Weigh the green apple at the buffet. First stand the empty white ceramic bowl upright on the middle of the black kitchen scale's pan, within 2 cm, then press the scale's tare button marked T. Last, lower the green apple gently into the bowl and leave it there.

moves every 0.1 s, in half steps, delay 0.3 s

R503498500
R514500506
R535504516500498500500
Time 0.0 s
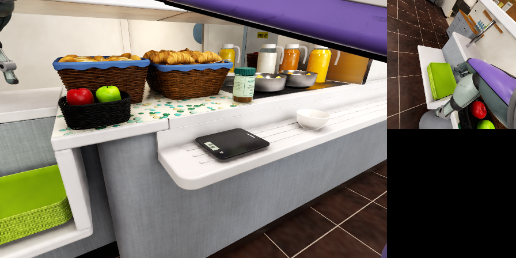C523 R412516339500600500404500528093t515490622i521603619m504605623r487605619l472601598e461472322

R564510530t500501500i500499500r500498500l500498501
R588516540499498499500t500509501i500496501m500497500
R604518547t500501500i500499500m500498500l500499500
R611520552t500506501i500498501r500498500l500498501
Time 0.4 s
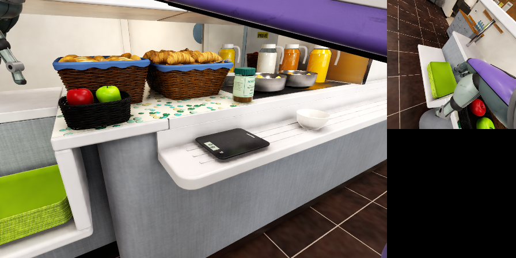C523 R418517342500600500404500528093t515490622i521603619m504605623r487605619l472601599e466473324

R615520553t501516501i500492502m500495501r500496500l500498501
R615520553t500502499i500499500m500497500r500497500l500500501
R615520553500502500500t500498499i500499501m500496500r500498500l500500501
R615520553501504501500t500496499i500499501m500495500r500496500l501496502
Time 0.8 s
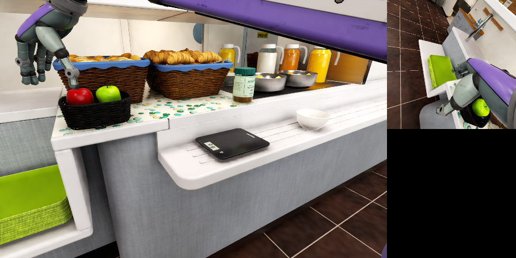C523 R438521351500600499404500527088t515498623i521600620m504602623r488602620l472599600e484477331

R613520552l500496502
R613520552503506500500m500497500
R613520552501506501500
R615520553501508501500t500499500m500501500r500501500l500502499
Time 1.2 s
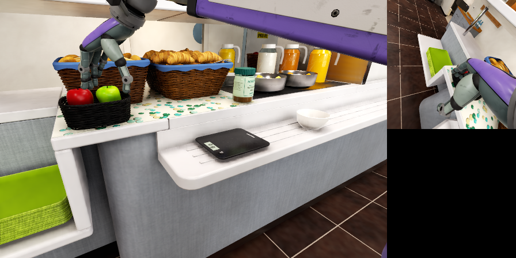C523 R460525361499600500404499529082t515499622i521596621m504596623r488597620l472596601e504481337

R615520553501508501500t500502500i500497501m500498500r500497500l500499500
R613520552501510501500t500504500m500499500r500496500l501497501
R615520553501510501500t501519500i500490502m500495500
R613520552501510501500t500501500i500498501m500499500r500499500l500502499
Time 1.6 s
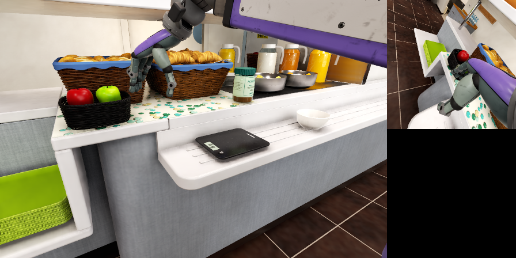C523 R482529371497600501406497533080t515500622i521595622m504596623r488596620l472596601e522485343

R611520552503510503500t500501499i500498500m500496499r500497500l500501500
R613520552503512503500t499496499i500499500m500500499r500497500l500498501
R613520552503514503500t500509500i500493501m500497500l500495502
R613520552503514503500t499500500i500499500l500503499
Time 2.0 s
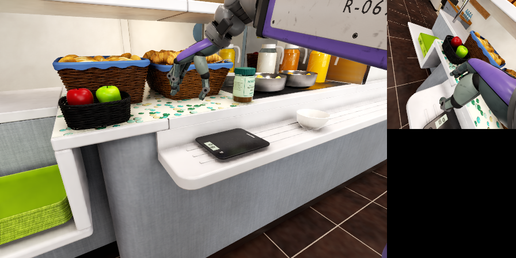C523 R504533380494600502408494539069t515507623i521589623m504592623r488593620l472595602e541489348

R613522552503514503500t500501500i500499500m500499500r500497500l500502499
R613520552504514504500t500504500i500497500m500498500l501500500
R611520552504514504500t500498500i500501500r500499500l500501500
R611520552504516504500t500502500i500499500r500497500l500498501
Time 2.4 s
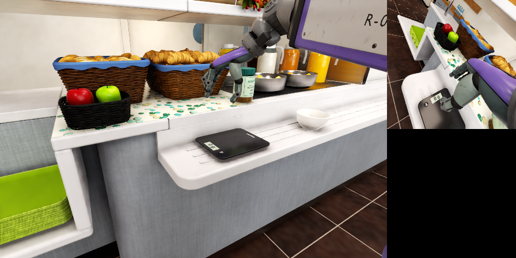C523 R526537390491600504412490547064t515509622i521586623m504590623r488589620l472594602e559493353

R613520552504516504500t501512498i500494500m500495500r500497500l500496502
R613522552504516504500t500499500i500501500m500498500r500499500l499500500
R613520552504516504500t500499500i500501500m500499500r500498500l500499500
R613522552504518504500t500508499i500495500m500496500l500497501
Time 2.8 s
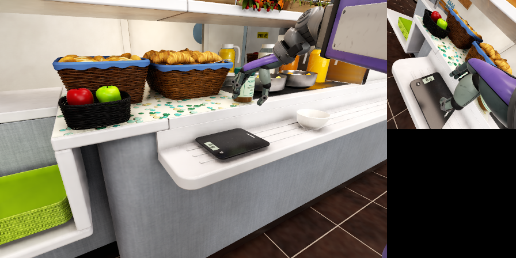C523 R548541400488599508418486555058t515512622i521584623m504588623r488586620l472592603e577498359

R612520550506518503500t500497500i500501500m500498500r500499500l501498501
R612520550506518503500t500501500i500501500r500498500l500497501
R612520550506518503500t501509499i500497500m500496500r500496500l500495502
R612520550506518506500t500498500i500503499m500498500r500499500l500501500
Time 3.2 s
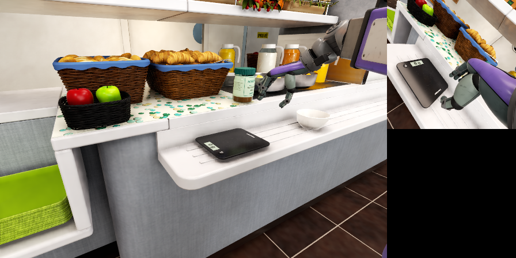C523 R570546410485598512425481563049t515518621i521580624m504584623r488585620l472589604e594502365

R611520549507518504500t500499500i500500499m500497500r500497500l500499500
R612522550507518504500i500501500l500497501
R612520550507518504500t500502500i500497500m500498500l500495502
R611520549506518503500t501519496i499489500m500493499l500495501
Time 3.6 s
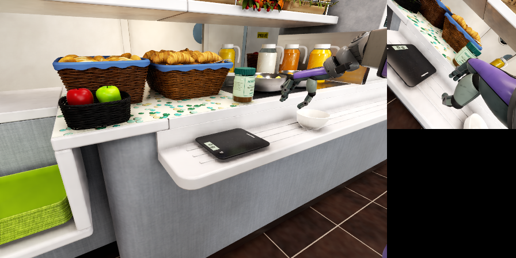C523 R592550419483597517434476571050t515517622i521584623m504581623r488582620l472588605e612507370

R609520550506518503500t500499500i500500499m500499500l500502500
R608520549507518502500t500496500i500501500l501500500
R599518546508518503500t499489502i500503500m500503500l501498501
R587516539507516502500m500502500l500497501
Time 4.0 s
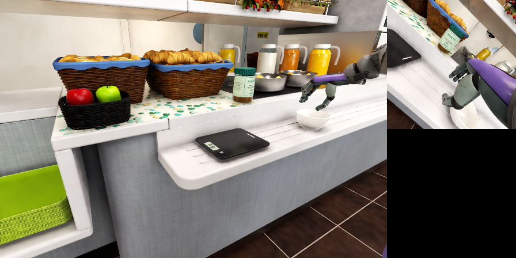C523 R614554429482596523443471577035t516526620i521577623m504577623r488580620l472583606e629513376

R569512531504512502500
R549508522503508500500
R527502513503506500500
R510500504
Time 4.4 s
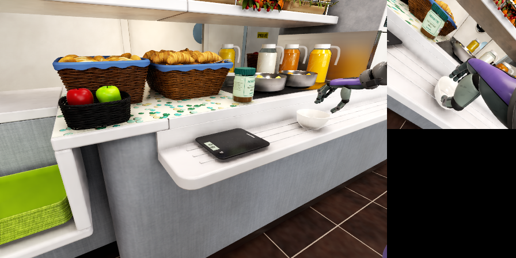C523 R632557437483594528452467581049t515515622i521580623m504580623r488580620l472582606e644517381

R501498499
hold
hold
hold
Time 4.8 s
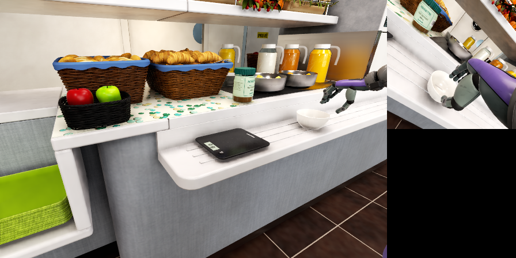C523 R635558439483594530454466582049t515515622i521580623m504580623r488580620l472582606e646518382

hold
R496496498
hold
R496496498
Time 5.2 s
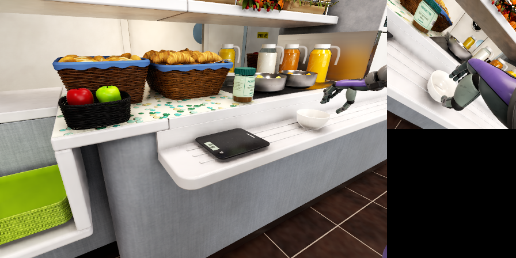C523 R635558439483594530454466582049t515515622i521580623m504580623r488580620l472582606e646518382

hold
hold
R494514503
R490532507t500502500i500498500m500499500r500498500l500498500
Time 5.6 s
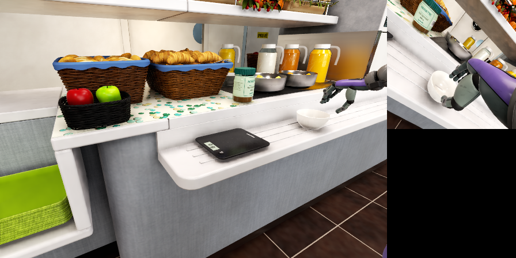C523 R635558439483594530454466582049t515515622i521580623m504580623r488580620l472582606e646518382

R490550510t500501500i500499500r500496500l501496501
R491558508t501509499i500495500m500498500r500494500l501495501
R494558506t500501500i500499500m500499500r500499500l500503500
R494556503t500503500i500496500m500496500r500497500l500501500
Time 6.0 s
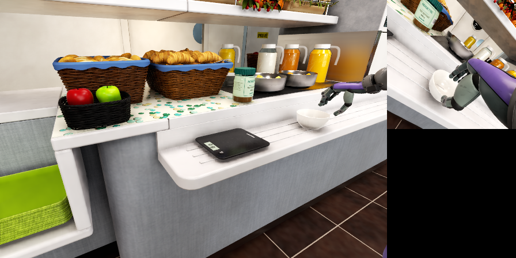C523 R634563440483594530454466582048t515516622i521579623m504579623r488579620l472580607e645523383

R496542501t500502500i500495500m500493500r500495500l500498500
R497532500m500490500l500493501
R497514500t500504500i500495500m500495500r500494500l500491501
Rt500504500i500496500m500496500
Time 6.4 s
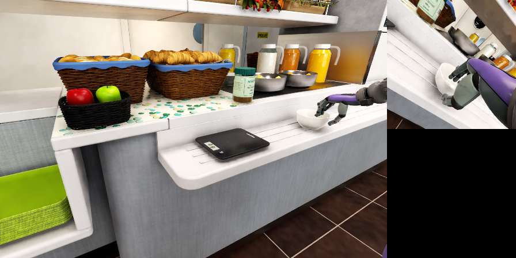C523 R633574441483594530454466582040t515520622i521575623m504575623r488574620l472579607e645532384

hold
Rt500504500i500496500m500497500r500498500l500497500
R499498499t499504500i500495500m500495500r500495500l500496500
R499500499t499504500i500495500r500494500
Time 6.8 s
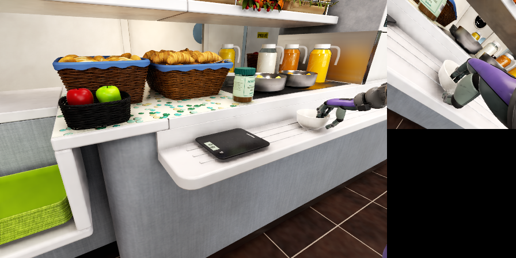C523 R633576441483594530454466582029t516524622i521569623m504569623r488569620l472571608e645534384

Rt500505500i500494499m500495500r500494500l500495500
Rt500505500i501494499m500495500r500494500l500495500
Rt500505500m500495500r500494500l500494500
Rt500505500i500502500m500495500r500494500l500494500
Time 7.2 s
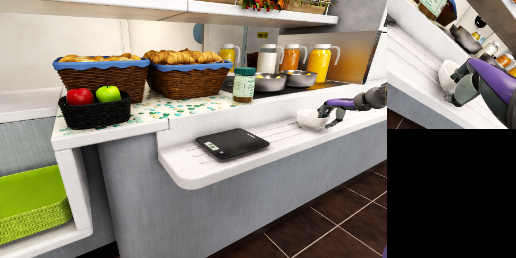C523 R633576441483594530454466582020t515529622i521563623m504564623r488563620l472567608e645534384

Rt500505500m500495500r500494500l500494500
Rt500504500m500495500r500494500l500499500
Rt500505500i500503501m500495500
Rt500505500i500503501m500495500r500499499
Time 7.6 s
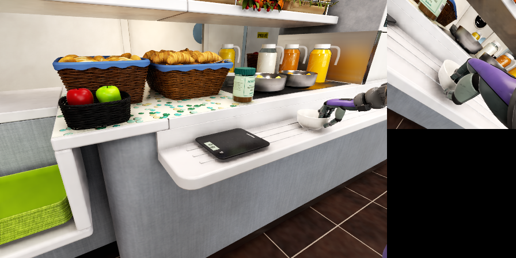C523 R633576441483594530454466582010t515535622i521562622m504558623r488556620l472560608e645534384

Rt500503500
Rt501512495i500494499m500498499r500501499l500497500
Rt503523488i500486497m500496497r500499499
Rt504531481i499481494m500492495r500496498l501496499
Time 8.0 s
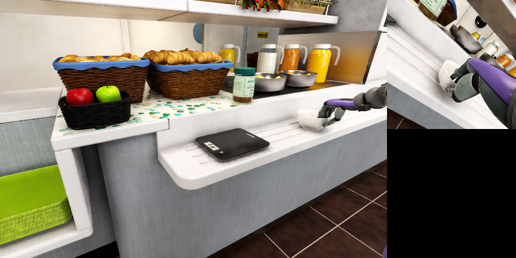C523 R633576441483594530454466582006t515538623i521566623m504552623r488554620l472560608e645534384

Ri499483494m501490494r501493497
Rt502522488i499487496m501491495r501495498
R499498499t501520490m501491496l500502500
Ri500488497m500492496r500497499
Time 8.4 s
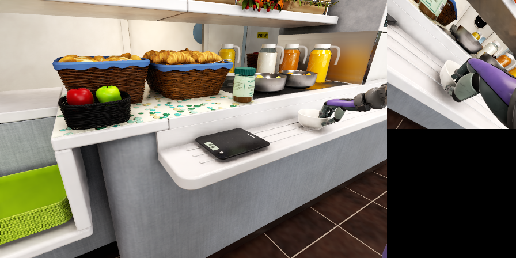C523 R633577441483594530454466582000t517543620i520561622m504552622r487554619l473557607e645534384

Rl500503501
hold
hold
Rt500521489l500498500
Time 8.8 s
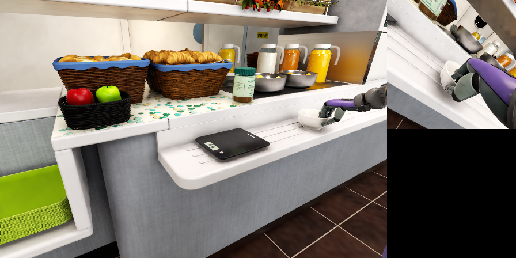C523 R634577441483594530454466582000t517543621i520561622m505551622r488553619l473559607e645534384

hold
R497492497
R497478497t499521489l500498500
R499464496
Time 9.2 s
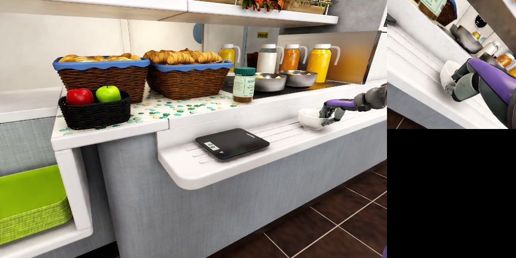C523 R634577441483594530454466582000t517542621i520561622m505551622r487553619l473558608e645534384

R500454494t499523488i500487496m500492496r501496498l500498500
R500454494t499521489i500488496
R500462494t500524488i500486496m500491496
R500476497t500527485i500484495m501490495l500499500
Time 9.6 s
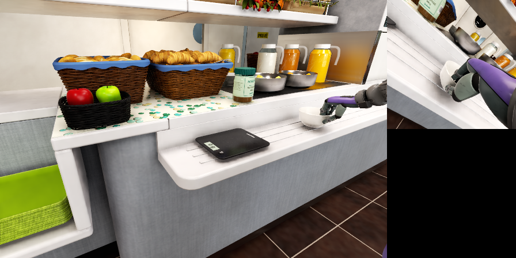C523 R634572441483594529454466582000t517542621i520560622m505551622r487553619l473557607e645530384

Rt501530482i500482494m501490494l500498500
hold
Rm501490494
R497496497t501530482l500498500
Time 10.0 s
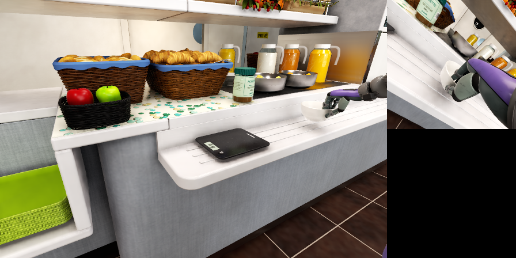C523 R634567440483594529454466582000t517542621i520560622m504551622r488553618l473556607e645526383

R494496497503498500500
R479496490503496500500
R458496479503494500500
R430494467500490500500
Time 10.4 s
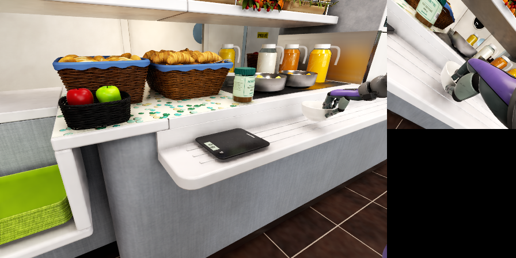C523 R634567440483594530454466582000t516542621i519560622m502550622r488552618l472554607e645526383

R410494458500484500500
R399496453500480500500t500530482r500498499l500501500
R394496450500480500500
R391496450501480501500
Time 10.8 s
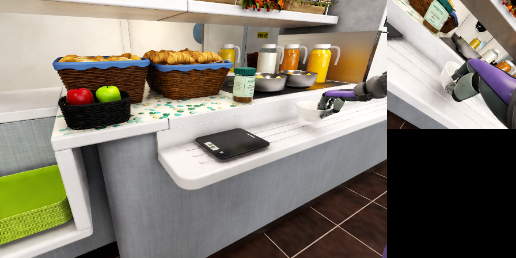C523 R623567435481594529449466579000t516542621i519560622m502550622r488552618l472554607e637525379

R392494451501480501500t499529482m503490494l500498500
R392496451501480501500
R391496450500482500500
R391496450500484500500
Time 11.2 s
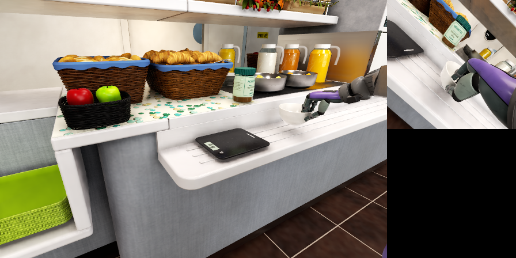C523 R602566426478594526439466571000t516542621i519560622m502550622r488552618l472555607e622525373

R391496450500486500500
R392498451501486501500
R391500450501486501500
R392502451501488501500t498529483i501482494m503489494l499500500
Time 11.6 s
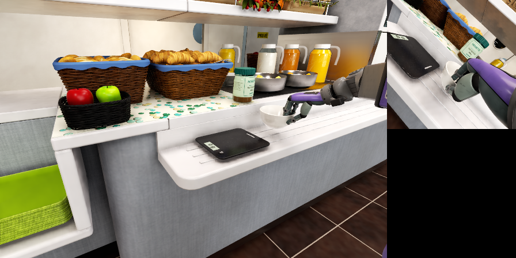C523 R581566417476594524431466564000t516543621i519560622m502550622r488552618l472554607e607524367

R395502451501490501500
R405506456500490503500
R419508461499492501500
R444514473
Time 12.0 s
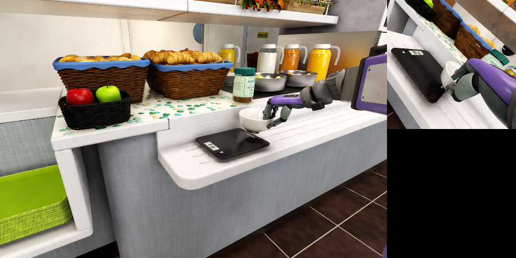C523 R561567408474594522427466559000t516542621i520560622m503550622r488553618l472555607e591525359

R462518481501498501500
R482520490501498501500
R492520497
hold
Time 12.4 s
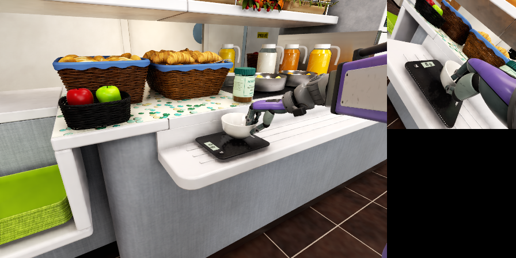C523 R548570402473594521425466556000t516542621i521560622m503550622r488553618l472555607e581527355

Rt497529483i499483494r500498499l500498500
hold
hold
R500502500t497515493i500491498m501494497r500499500l500499500
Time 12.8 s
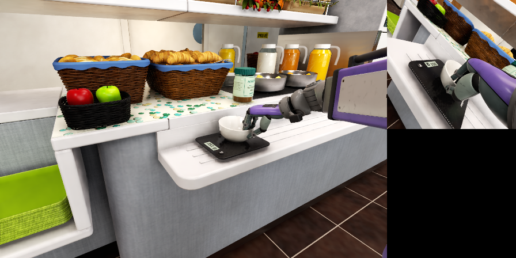C523 R547572402473594521424466556000t516542621i521559622m503550622r487553618l472555607e581529355

Rt501500500i501500500m500499500r501500500l500501500
Rt500499500i501500500m500501500r500501500
Ri501501500r500501500l500502500
Rt499500499i500501500m500501499r500502500
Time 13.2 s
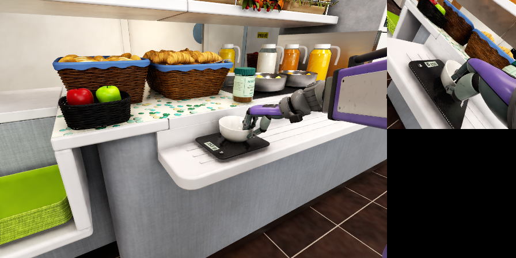C523 R547572402472594521424466556000t516541621i520560622m503551622r487553619l473555607e581529355

Rt499499499i500501500m500501499l500502500
R499500499t499495500i500505500m500505500r500505500l500505501
Rt499489501i500510500m499514501r500509500l499510500
Rt499491501i500511500m500512500r500509501l500509500
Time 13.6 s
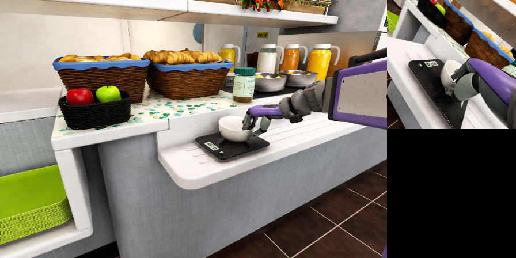C523 R547573402472594521424466556002t516540621i521562623m503553622r488555619l473557607e581529355

Ri500506500m501508501
Ri500499500
Ri500496500r500501500
R501488499i500495500r500501500
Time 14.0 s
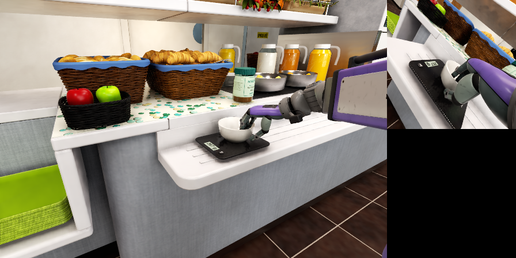C523 R547573402472594521424466556023t515531622i521573623m503565622r488564619l473566608e581529355

R501470499
R496452493500498500500i500497500
R486440486500494500500i500497500
R465448472501486501500
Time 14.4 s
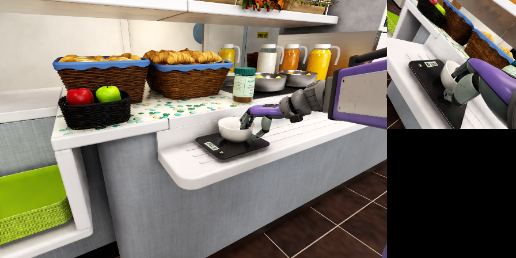C523 R548571402472594521424466556022t515530622i521568623m504566623r488565619l473567608e581528355

R437472460501474501500
R415498457501466504500
R405514464501464504500
R413524473501468504500
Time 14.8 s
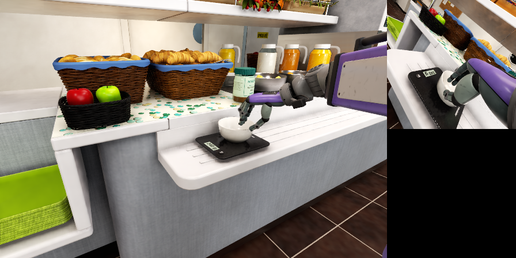C523 R541562397471594519420465549020t515530622i521565623m504566623r488565619l473567608e578520353

R430530479500474503500
R451532483500482503500
R471530487499488501500
R486522494
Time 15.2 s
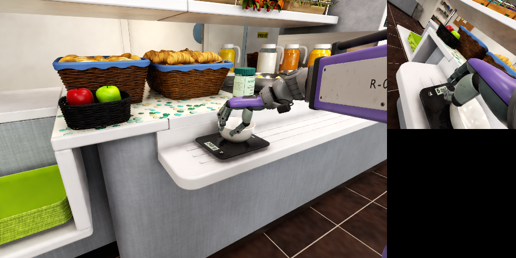C523 R525565392466593513412463531020t515530622i521565623m504566623r488566619l473567608e568524356

R494510497
R499504499
hold
hold
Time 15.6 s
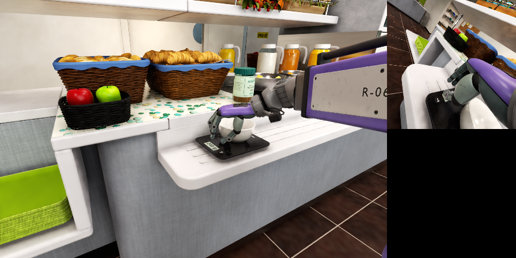C523 R521570390464593511411463526020t515530622i521565623m504566623r488566619l473567608e565528357

hold
hold
R500500500
R501500501
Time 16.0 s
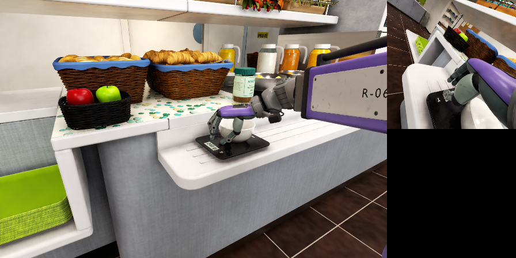C523 R521570390464593510411463526020t515530622i521565623m504566623r488566619l473567608e565528357

hold
hold
hold
R500512500
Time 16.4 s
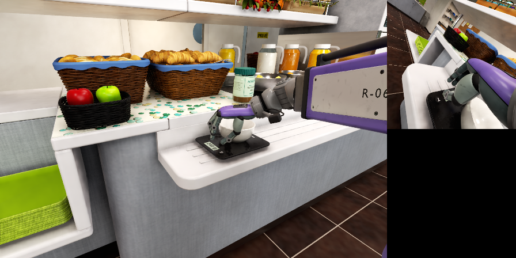C523 R521570390464593510411463526020t515530622i521565623m504566623r488566619l473567608e565528357

R499526501
R499534501
R499530499
R499526499
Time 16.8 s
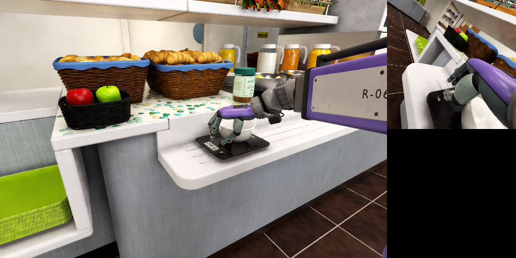C523 R521572390464593510411463526020t515530622i521565623m504566623r488566619l473567608e565530357

R500520500
R500512500
R500502500t500497500i500502500m500502499r500502500l499502500
R499484499t500495501m500502500
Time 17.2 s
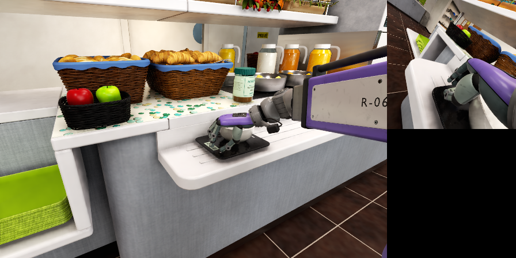C523 R521578390464593510411463526020t515530622i521565623m504566623r488566619l473567608e565534357

R499460499t500494501i500503500r500502500l500502500
R499432499501500501500t499491501i500505500m500504500r500505500l500503500
R500414500t500497500i500502500m500502500r500502500
R500414500t500496500i500505500m500505500r500505500l500503500
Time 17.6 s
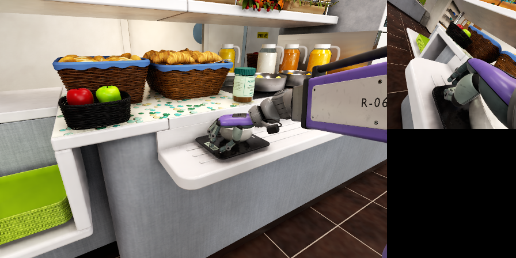C523 R521575390464593510411463526024t515528622i521567623m504567623r488567619l472569608e565532357

R500424500t500496500i500506500m500506500r500505500l500504500
R499440499i500505500r500505500l500504500
R499458499l500505500
R499478499
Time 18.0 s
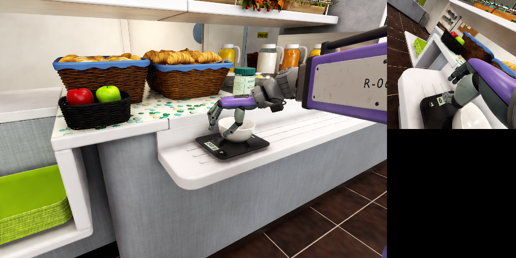C523 R521559390464593511411462526034t515523622i521572623m504572623r488572620l473573608e565520356

hold
hold
hold
Rt500499500i500502500
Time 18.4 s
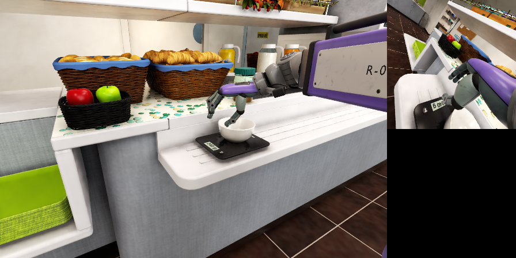C523 R521554390464593511411462526040t515520622i521575623m504575623r487575620l473577607e565515356

Rt500493501i501509500m501504500r500496499l500499500
Rt500482502i502519499m501514502r501481492l502487500
Rt500475501i503524497m502524501r502464476l506469491
Rt501478499i502520496m502525499r503464466l508461475
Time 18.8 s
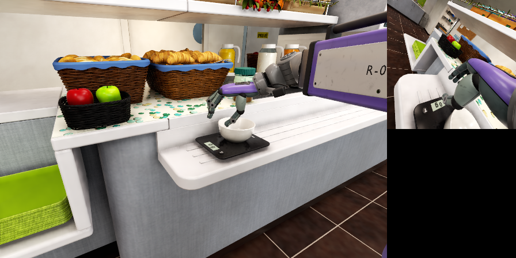C523 R521554390464593511411462526043t515519622i521577623m504576623r488575619l473577607e565516356

Rt501485498i501512497r503476471l506470467
Rr501489480l503485474
Rr501496491l502495487
Rm500501500r500499495l502497496
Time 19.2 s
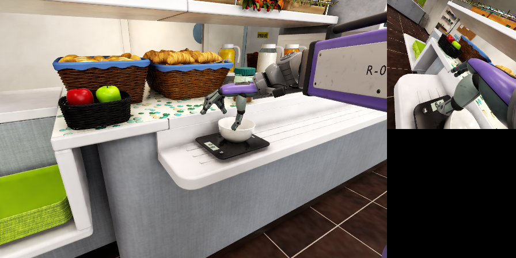C523 R521554390464593511411462526093t515493623i524602619m506602623r490535588l479538587e565516356

R490496501499502499500r500499498l502498496
R470488504499508496500r500500498l502499497
R445478509499516493500l501500499
R422470514497522491500r500500499l501501499
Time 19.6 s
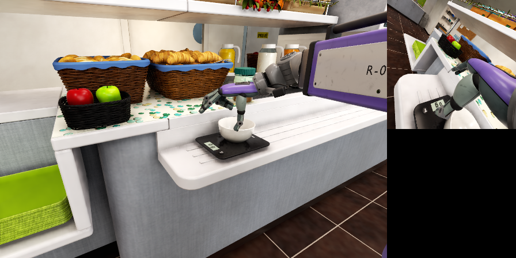C523 R521554391464593511411462527093t515490622i524604619m506605623r491532579l481532574e565515356

R405462516496528490500t500503500i500497501m500497500
R395456518495532489500t500508501m500495501r500499499l501500498
R391452519495534489500t500501500i500499500m500498500l501500499
R392452520495532489500t500503500i500499500m500498500
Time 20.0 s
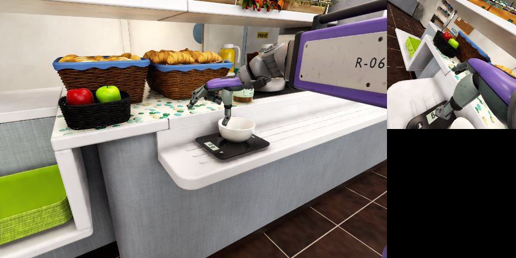C523 R508549393471595512413468539093t515491622i524603619m506605623r491532578l481532571e552509355

R392452520495532489500t500510501i500496501m500494500r500500497l501500498
R391452522493532490500t500501500i500499501m500498500r500501500l501500501
R391452522495532491500t499501500i500499501m500497500
R389452520495532491500r500500501
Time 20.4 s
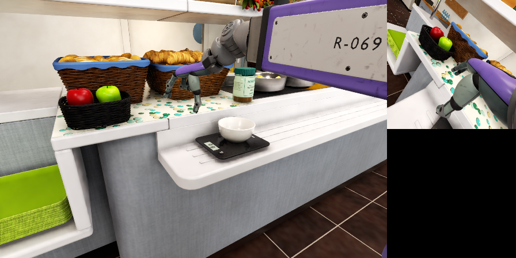C523 R488541397482597513421478558089t516496622i524600620m506600623r491531577l481532570e530499355

R391454519493530493500i500497501
R392456518493528493500t500506500i500498500m500496500r500499499l501500499
R392462518493526493500t500499499i500499500m501500500r500499500l500501500
R392464515494524494500t500502500i500498500m500499500
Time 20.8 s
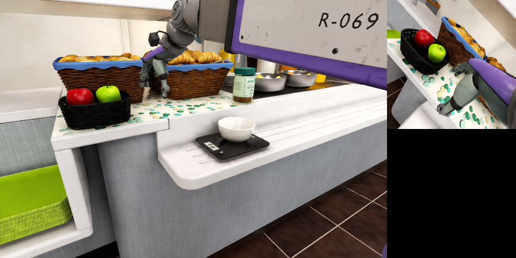C523 R467532402490599511434486574086t515497622i524599621m506598623r491531578l482532571e506490357

R401470512493520496500t500497500i500499500m500502500r500501500
R415474510494516497500r500501500
R433480508496512498500l501500500
R452488505499508499500
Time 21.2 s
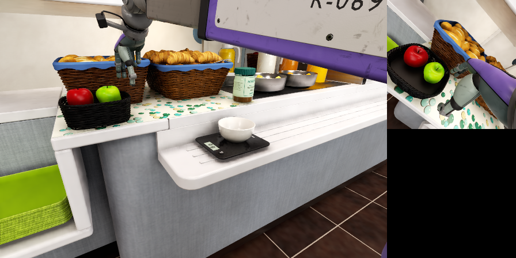C523 R447525405496600507446492584082t515499622i523596621m506596623r491531578l481532570e483482361

R470492501500506500500
hold
hold
hold
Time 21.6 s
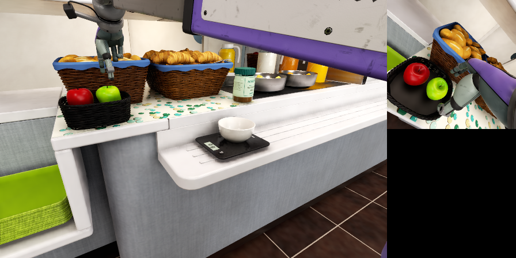C523 R436523406498600505452495588084t515498622i523596621m506598623r492532578l482532570e471479363

hold
hold
hold
R503498500
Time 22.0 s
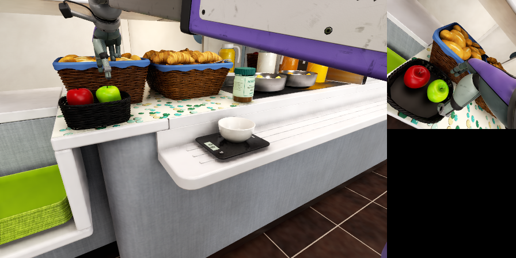C523 R436523406497600505452494588084t515498622i523596621m506598623r492532578l482532570e471479363

hold
hold
hold
R500518503
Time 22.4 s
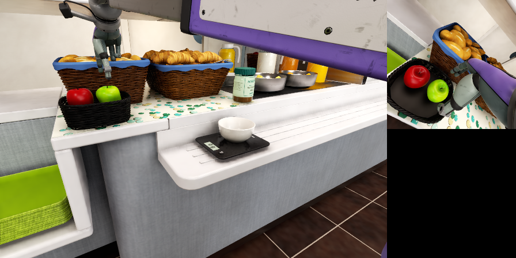C523 R436523406497600505452494588084t515498622i523596621m506598623r492532578l482532570e471479363

R497540508
R497558511
R497562508
R500554503
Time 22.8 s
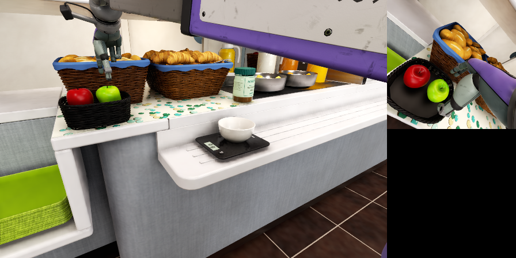C523 R436526407497600505452494588084t515498622i523596621m506598623r492532578l482532570e471482364

R501540501
R503520500
hold
hold
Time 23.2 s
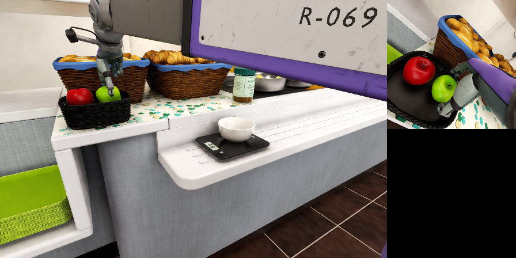C523 R435537408497600505452494588084t515498622i523596621m506598623r492532578l482532570e470491365

Ri500488502m500498500
Rt500503500i500485502m500495500
Rt500507500m500491500
R501500499t500510499i500492500m500490500
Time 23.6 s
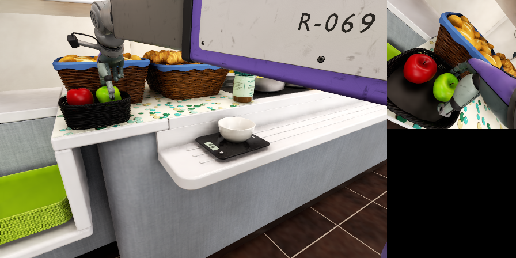C523 R436538408497600505452494588083t515498622i523595621m506597623r492532578l482532570e470492365

Rt500510500i500501500m500489500
Rt500499500i500499500m500493500
Rt501506501i500493501m500499500r500499498l501500499
R500498500t501514500i499486500m500496499r500499496l501499496
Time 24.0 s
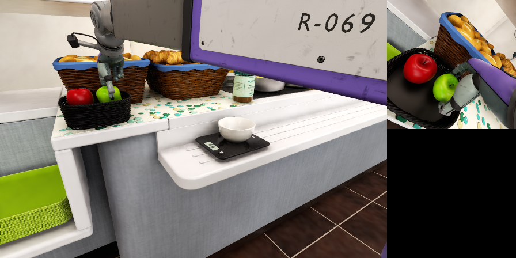C523 R436538408497600505452494588067t515503622i524585623m506586623r492532578l482532570e470492365

Rt502523499i499485500m500493499
Rr500499496l502499496
R501500499t502526497i498482499m500491499r500499496l502500496
Ri498481498r500499496l502500496
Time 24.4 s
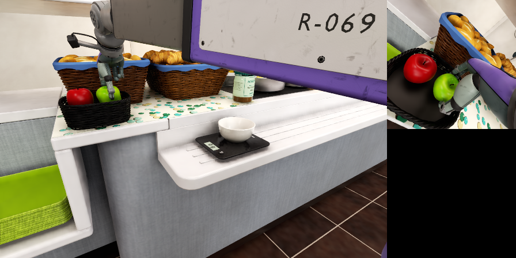C523 R435538408497600505452494588064t514504623i524583623m506582622r492531576l482532567e470492365

Rr500499496l501499496
Rr500499496l500499496
hold
Rt503525496r500499496l500500497
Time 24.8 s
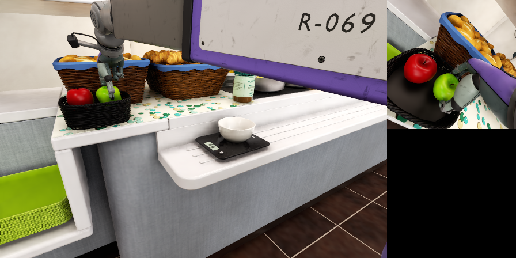C523 R436538408497600505452494588062t514505623i524583623m506582623r492530572l484531562e470492365

R501488499r500499496
R503468497
R503442494m500491498r500500496l500501499
R504424493
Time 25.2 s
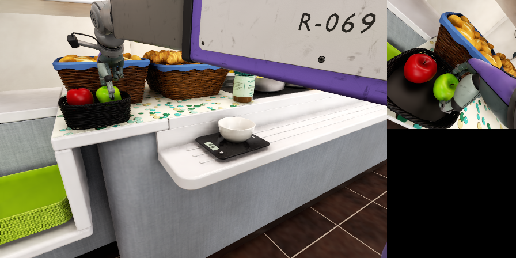C523 R436538408498600505452495588062t515506623i524584623m506582623r492529568l483530558e470491365

R506426492
R504440493
R503462494499498499500
R501480499
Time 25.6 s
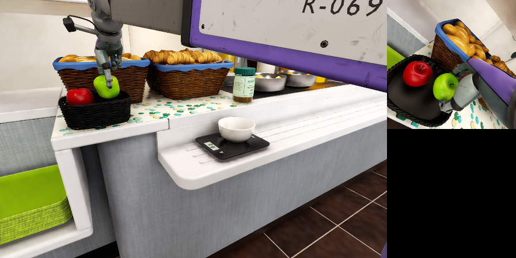C523 R436526407497600505452494588062t515506623i524584623m506582623r492529565l483531557e471481364

hold
hold
hold
R523492500499502501500
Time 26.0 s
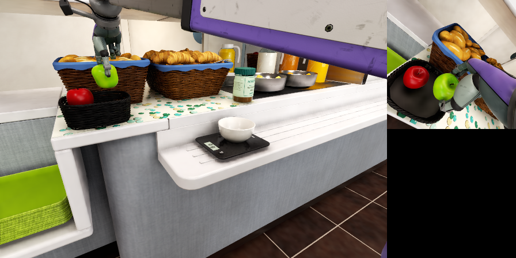C523 R436521407498600504452495587062t515506623i524584623m506582623r492529565l483531557e471477364

R548488504
R580486509
R599492511
R613504511
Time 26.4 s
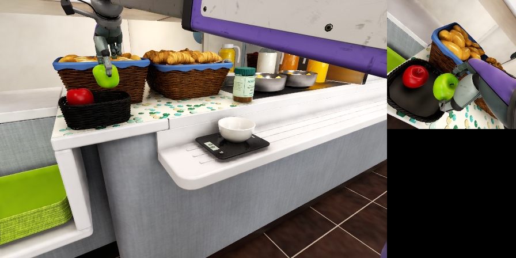C523 R440521407498600504452496588062t515506623i524584623m506582623r492529565l483531557e474477364

R616516511499502499500
R617528512497502497500
R614536512
R614540510
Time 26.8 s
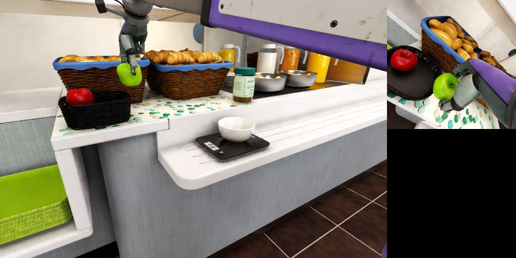C523 R460521409497600504453496588062t515506623i524584623m506582623r492529565l483531557e492478364

R613542508499500499500
R614540510
R612538509497502497500
R614536510
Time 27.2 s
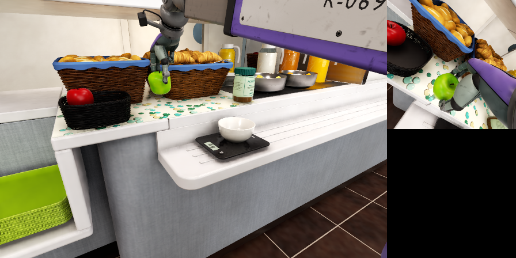C523 R482529411498600502453497588062t515506623i524584623m506582623r492529565l483531557e511484365

R616534508
R617532510499500499500
R617530510t501523496i498480498r500500498
R614532510
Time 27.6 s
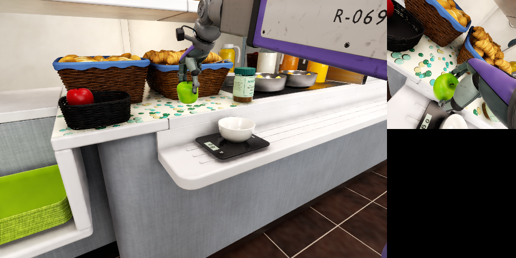C523 R504537413499600501454498589062t515506623i524584623m506582623r492529565l483531557e529490366

R614534510
R606542509499502499500
R593550508
R562558504
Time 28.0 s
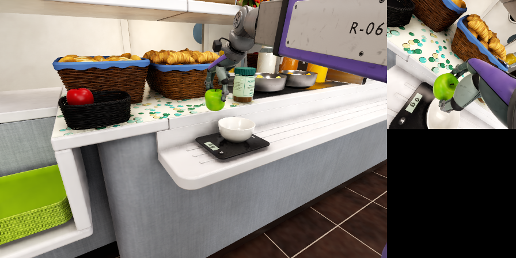C523 R526543414499600501453499588062t515506623i524584623m506582623r492529564l483531557e547496366

R534562501
R511564500
R501560499
R499556499
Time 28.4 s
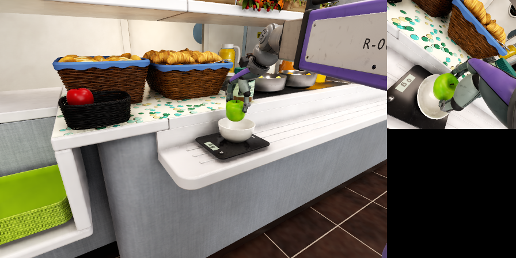C523 R540555415499600500454500589061t515506623i524584623m506582623r492529564l483531557e558505367

R499546499
R499534499
R499524499
hold
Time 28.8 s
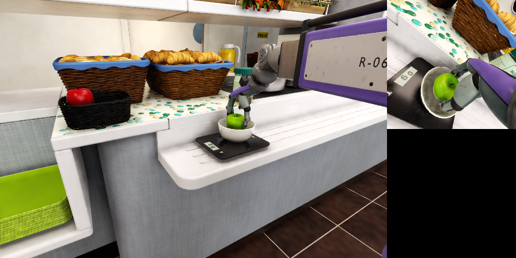C523 R540566415499600500454500589061t515506623i524584623m506582623r492529564l483531557e558514367

hold
R501500499
hold
hold
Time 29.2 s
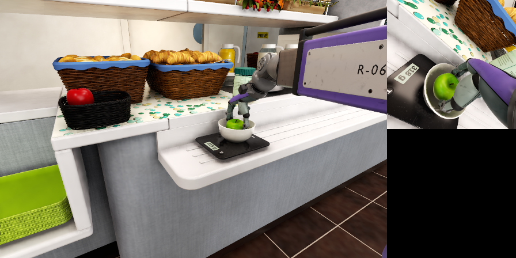C523 R540569415500600500454500589061t515506623i524584623m506582622r492529564l483531557e558516367

R500502500t500512499i499490500m500496499r500500499
Rt500499500i500499500m500499500r500500501
Ri500501500m500501500r499500500
Rt500499500r500500499
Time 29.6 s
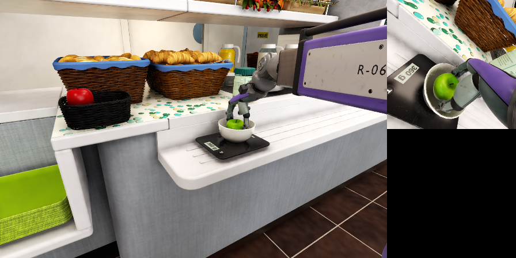C523 R540569415499600500454500589062t515506623i524584623m506582622r492529564l483531557e558516367

Rm500501500r500500499
Rt500499500i500501500m500501500
Rt500497499i500502500m500503500
Ri499503500
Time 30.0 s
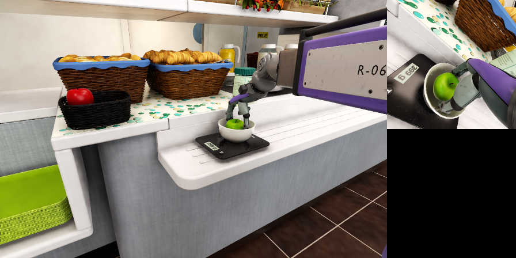C523 R540569415500600500454500589066t516504623i524586623m506584622r492528565l483531557e558516367

Ri499502500
Rt499500500i500501500m500502500r500500502l500500502
R500488497m500501500
R500468497
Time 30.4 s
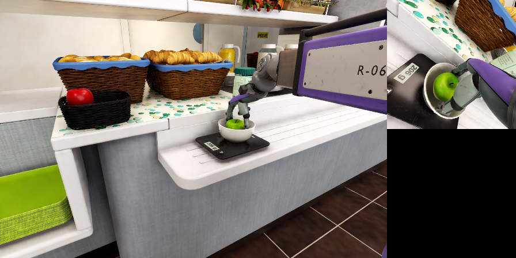C523 R540569415500600500454500589070t516502622i524589623m506586622r492528565l483531557e558517367

R500448497t500502500r500500503l500500502
R500436500t500504500i500499500m500501500l500499506
R504424493t500501500i500502500m500504501r499500503l500500505
R510408482r499501504l500500507
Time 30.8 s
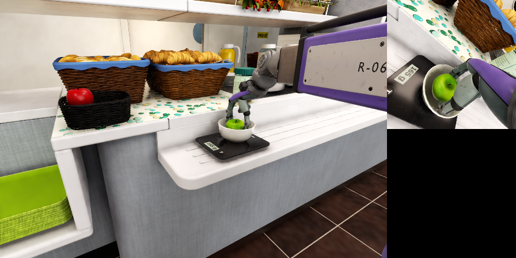C523 R540564415500600500454500589070t515503622i524589623m506587622r492528567l483531559e558513367

R515404469t500498500i500503500m500504500r499501504
R518414464t500495500i500504499m500506500l500500505
R519436465t500498500i500502500m500503500r500501503
R516454471t500495500i500504499m500505500r500501503l500501502
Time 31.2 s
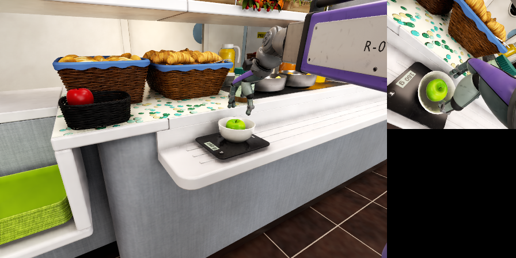C523 R542548412500600500454500589072t515504622i524591622m506591623r492529573l482531565e560499364

R510472482i500504499l501501502
Rr500501502l500501502
R500496497l500501502
Rm500501500
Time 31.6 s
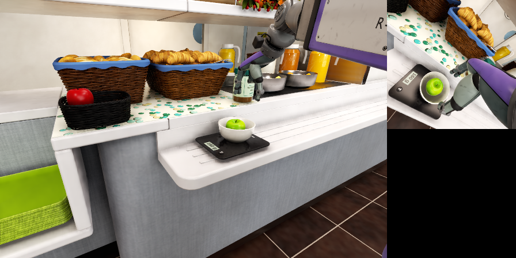C523 R545538407500600500454499589081t515499622i524595622m506596623r492530577l482531568e562492359

hold
hold
hold
hold
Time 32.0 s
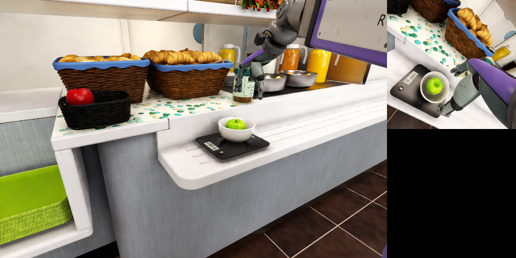C523 R545538406500600500454500589084t515498622i524597621m506597623r492531578l482532570e562491359

R499500499
hold
hold
hold
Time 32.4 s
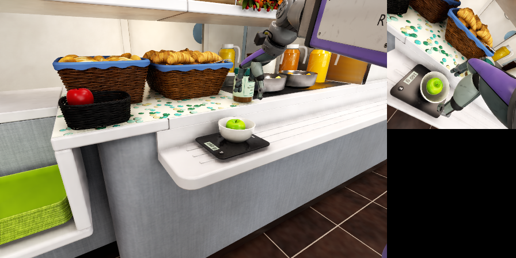C523 R545538406500600500454500589084t515498622i524597621m506598623r492531578l482532570e562491359

hold
hold
hold
hold
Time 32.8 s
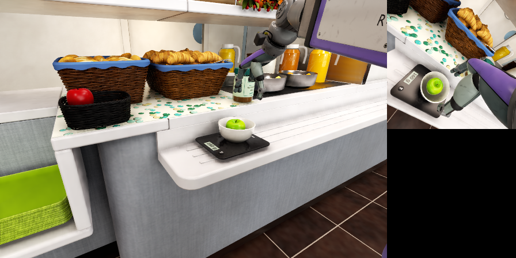C523 R545538406500600500454500589084t515498622i524597621m506598623r492531578l482532570e562491359

hold
hold
hold
hold
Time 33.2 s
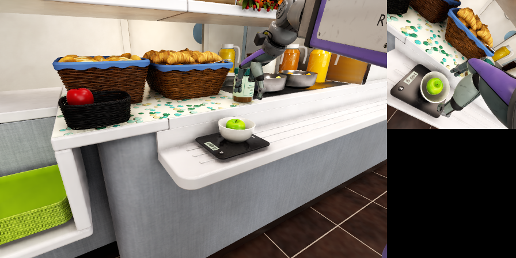C523 R545538406500600500454500589084t515498622i524597621m506598623r492531578l482532570e562491359

hold
hold
hold
hold
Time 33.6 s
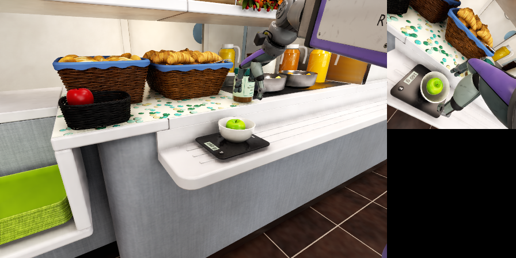C523 R545538406500600500454500589084t515498622i524597621m506598623r492531578l482532570e562491359

hold
hold
hold
hold
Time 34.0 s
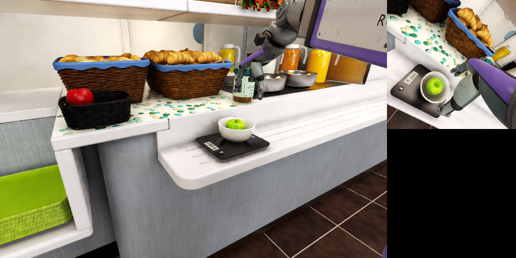C523 R545538406500600500454500589084t515498622i524597621m506598623r492531578l482532570e562491359

done
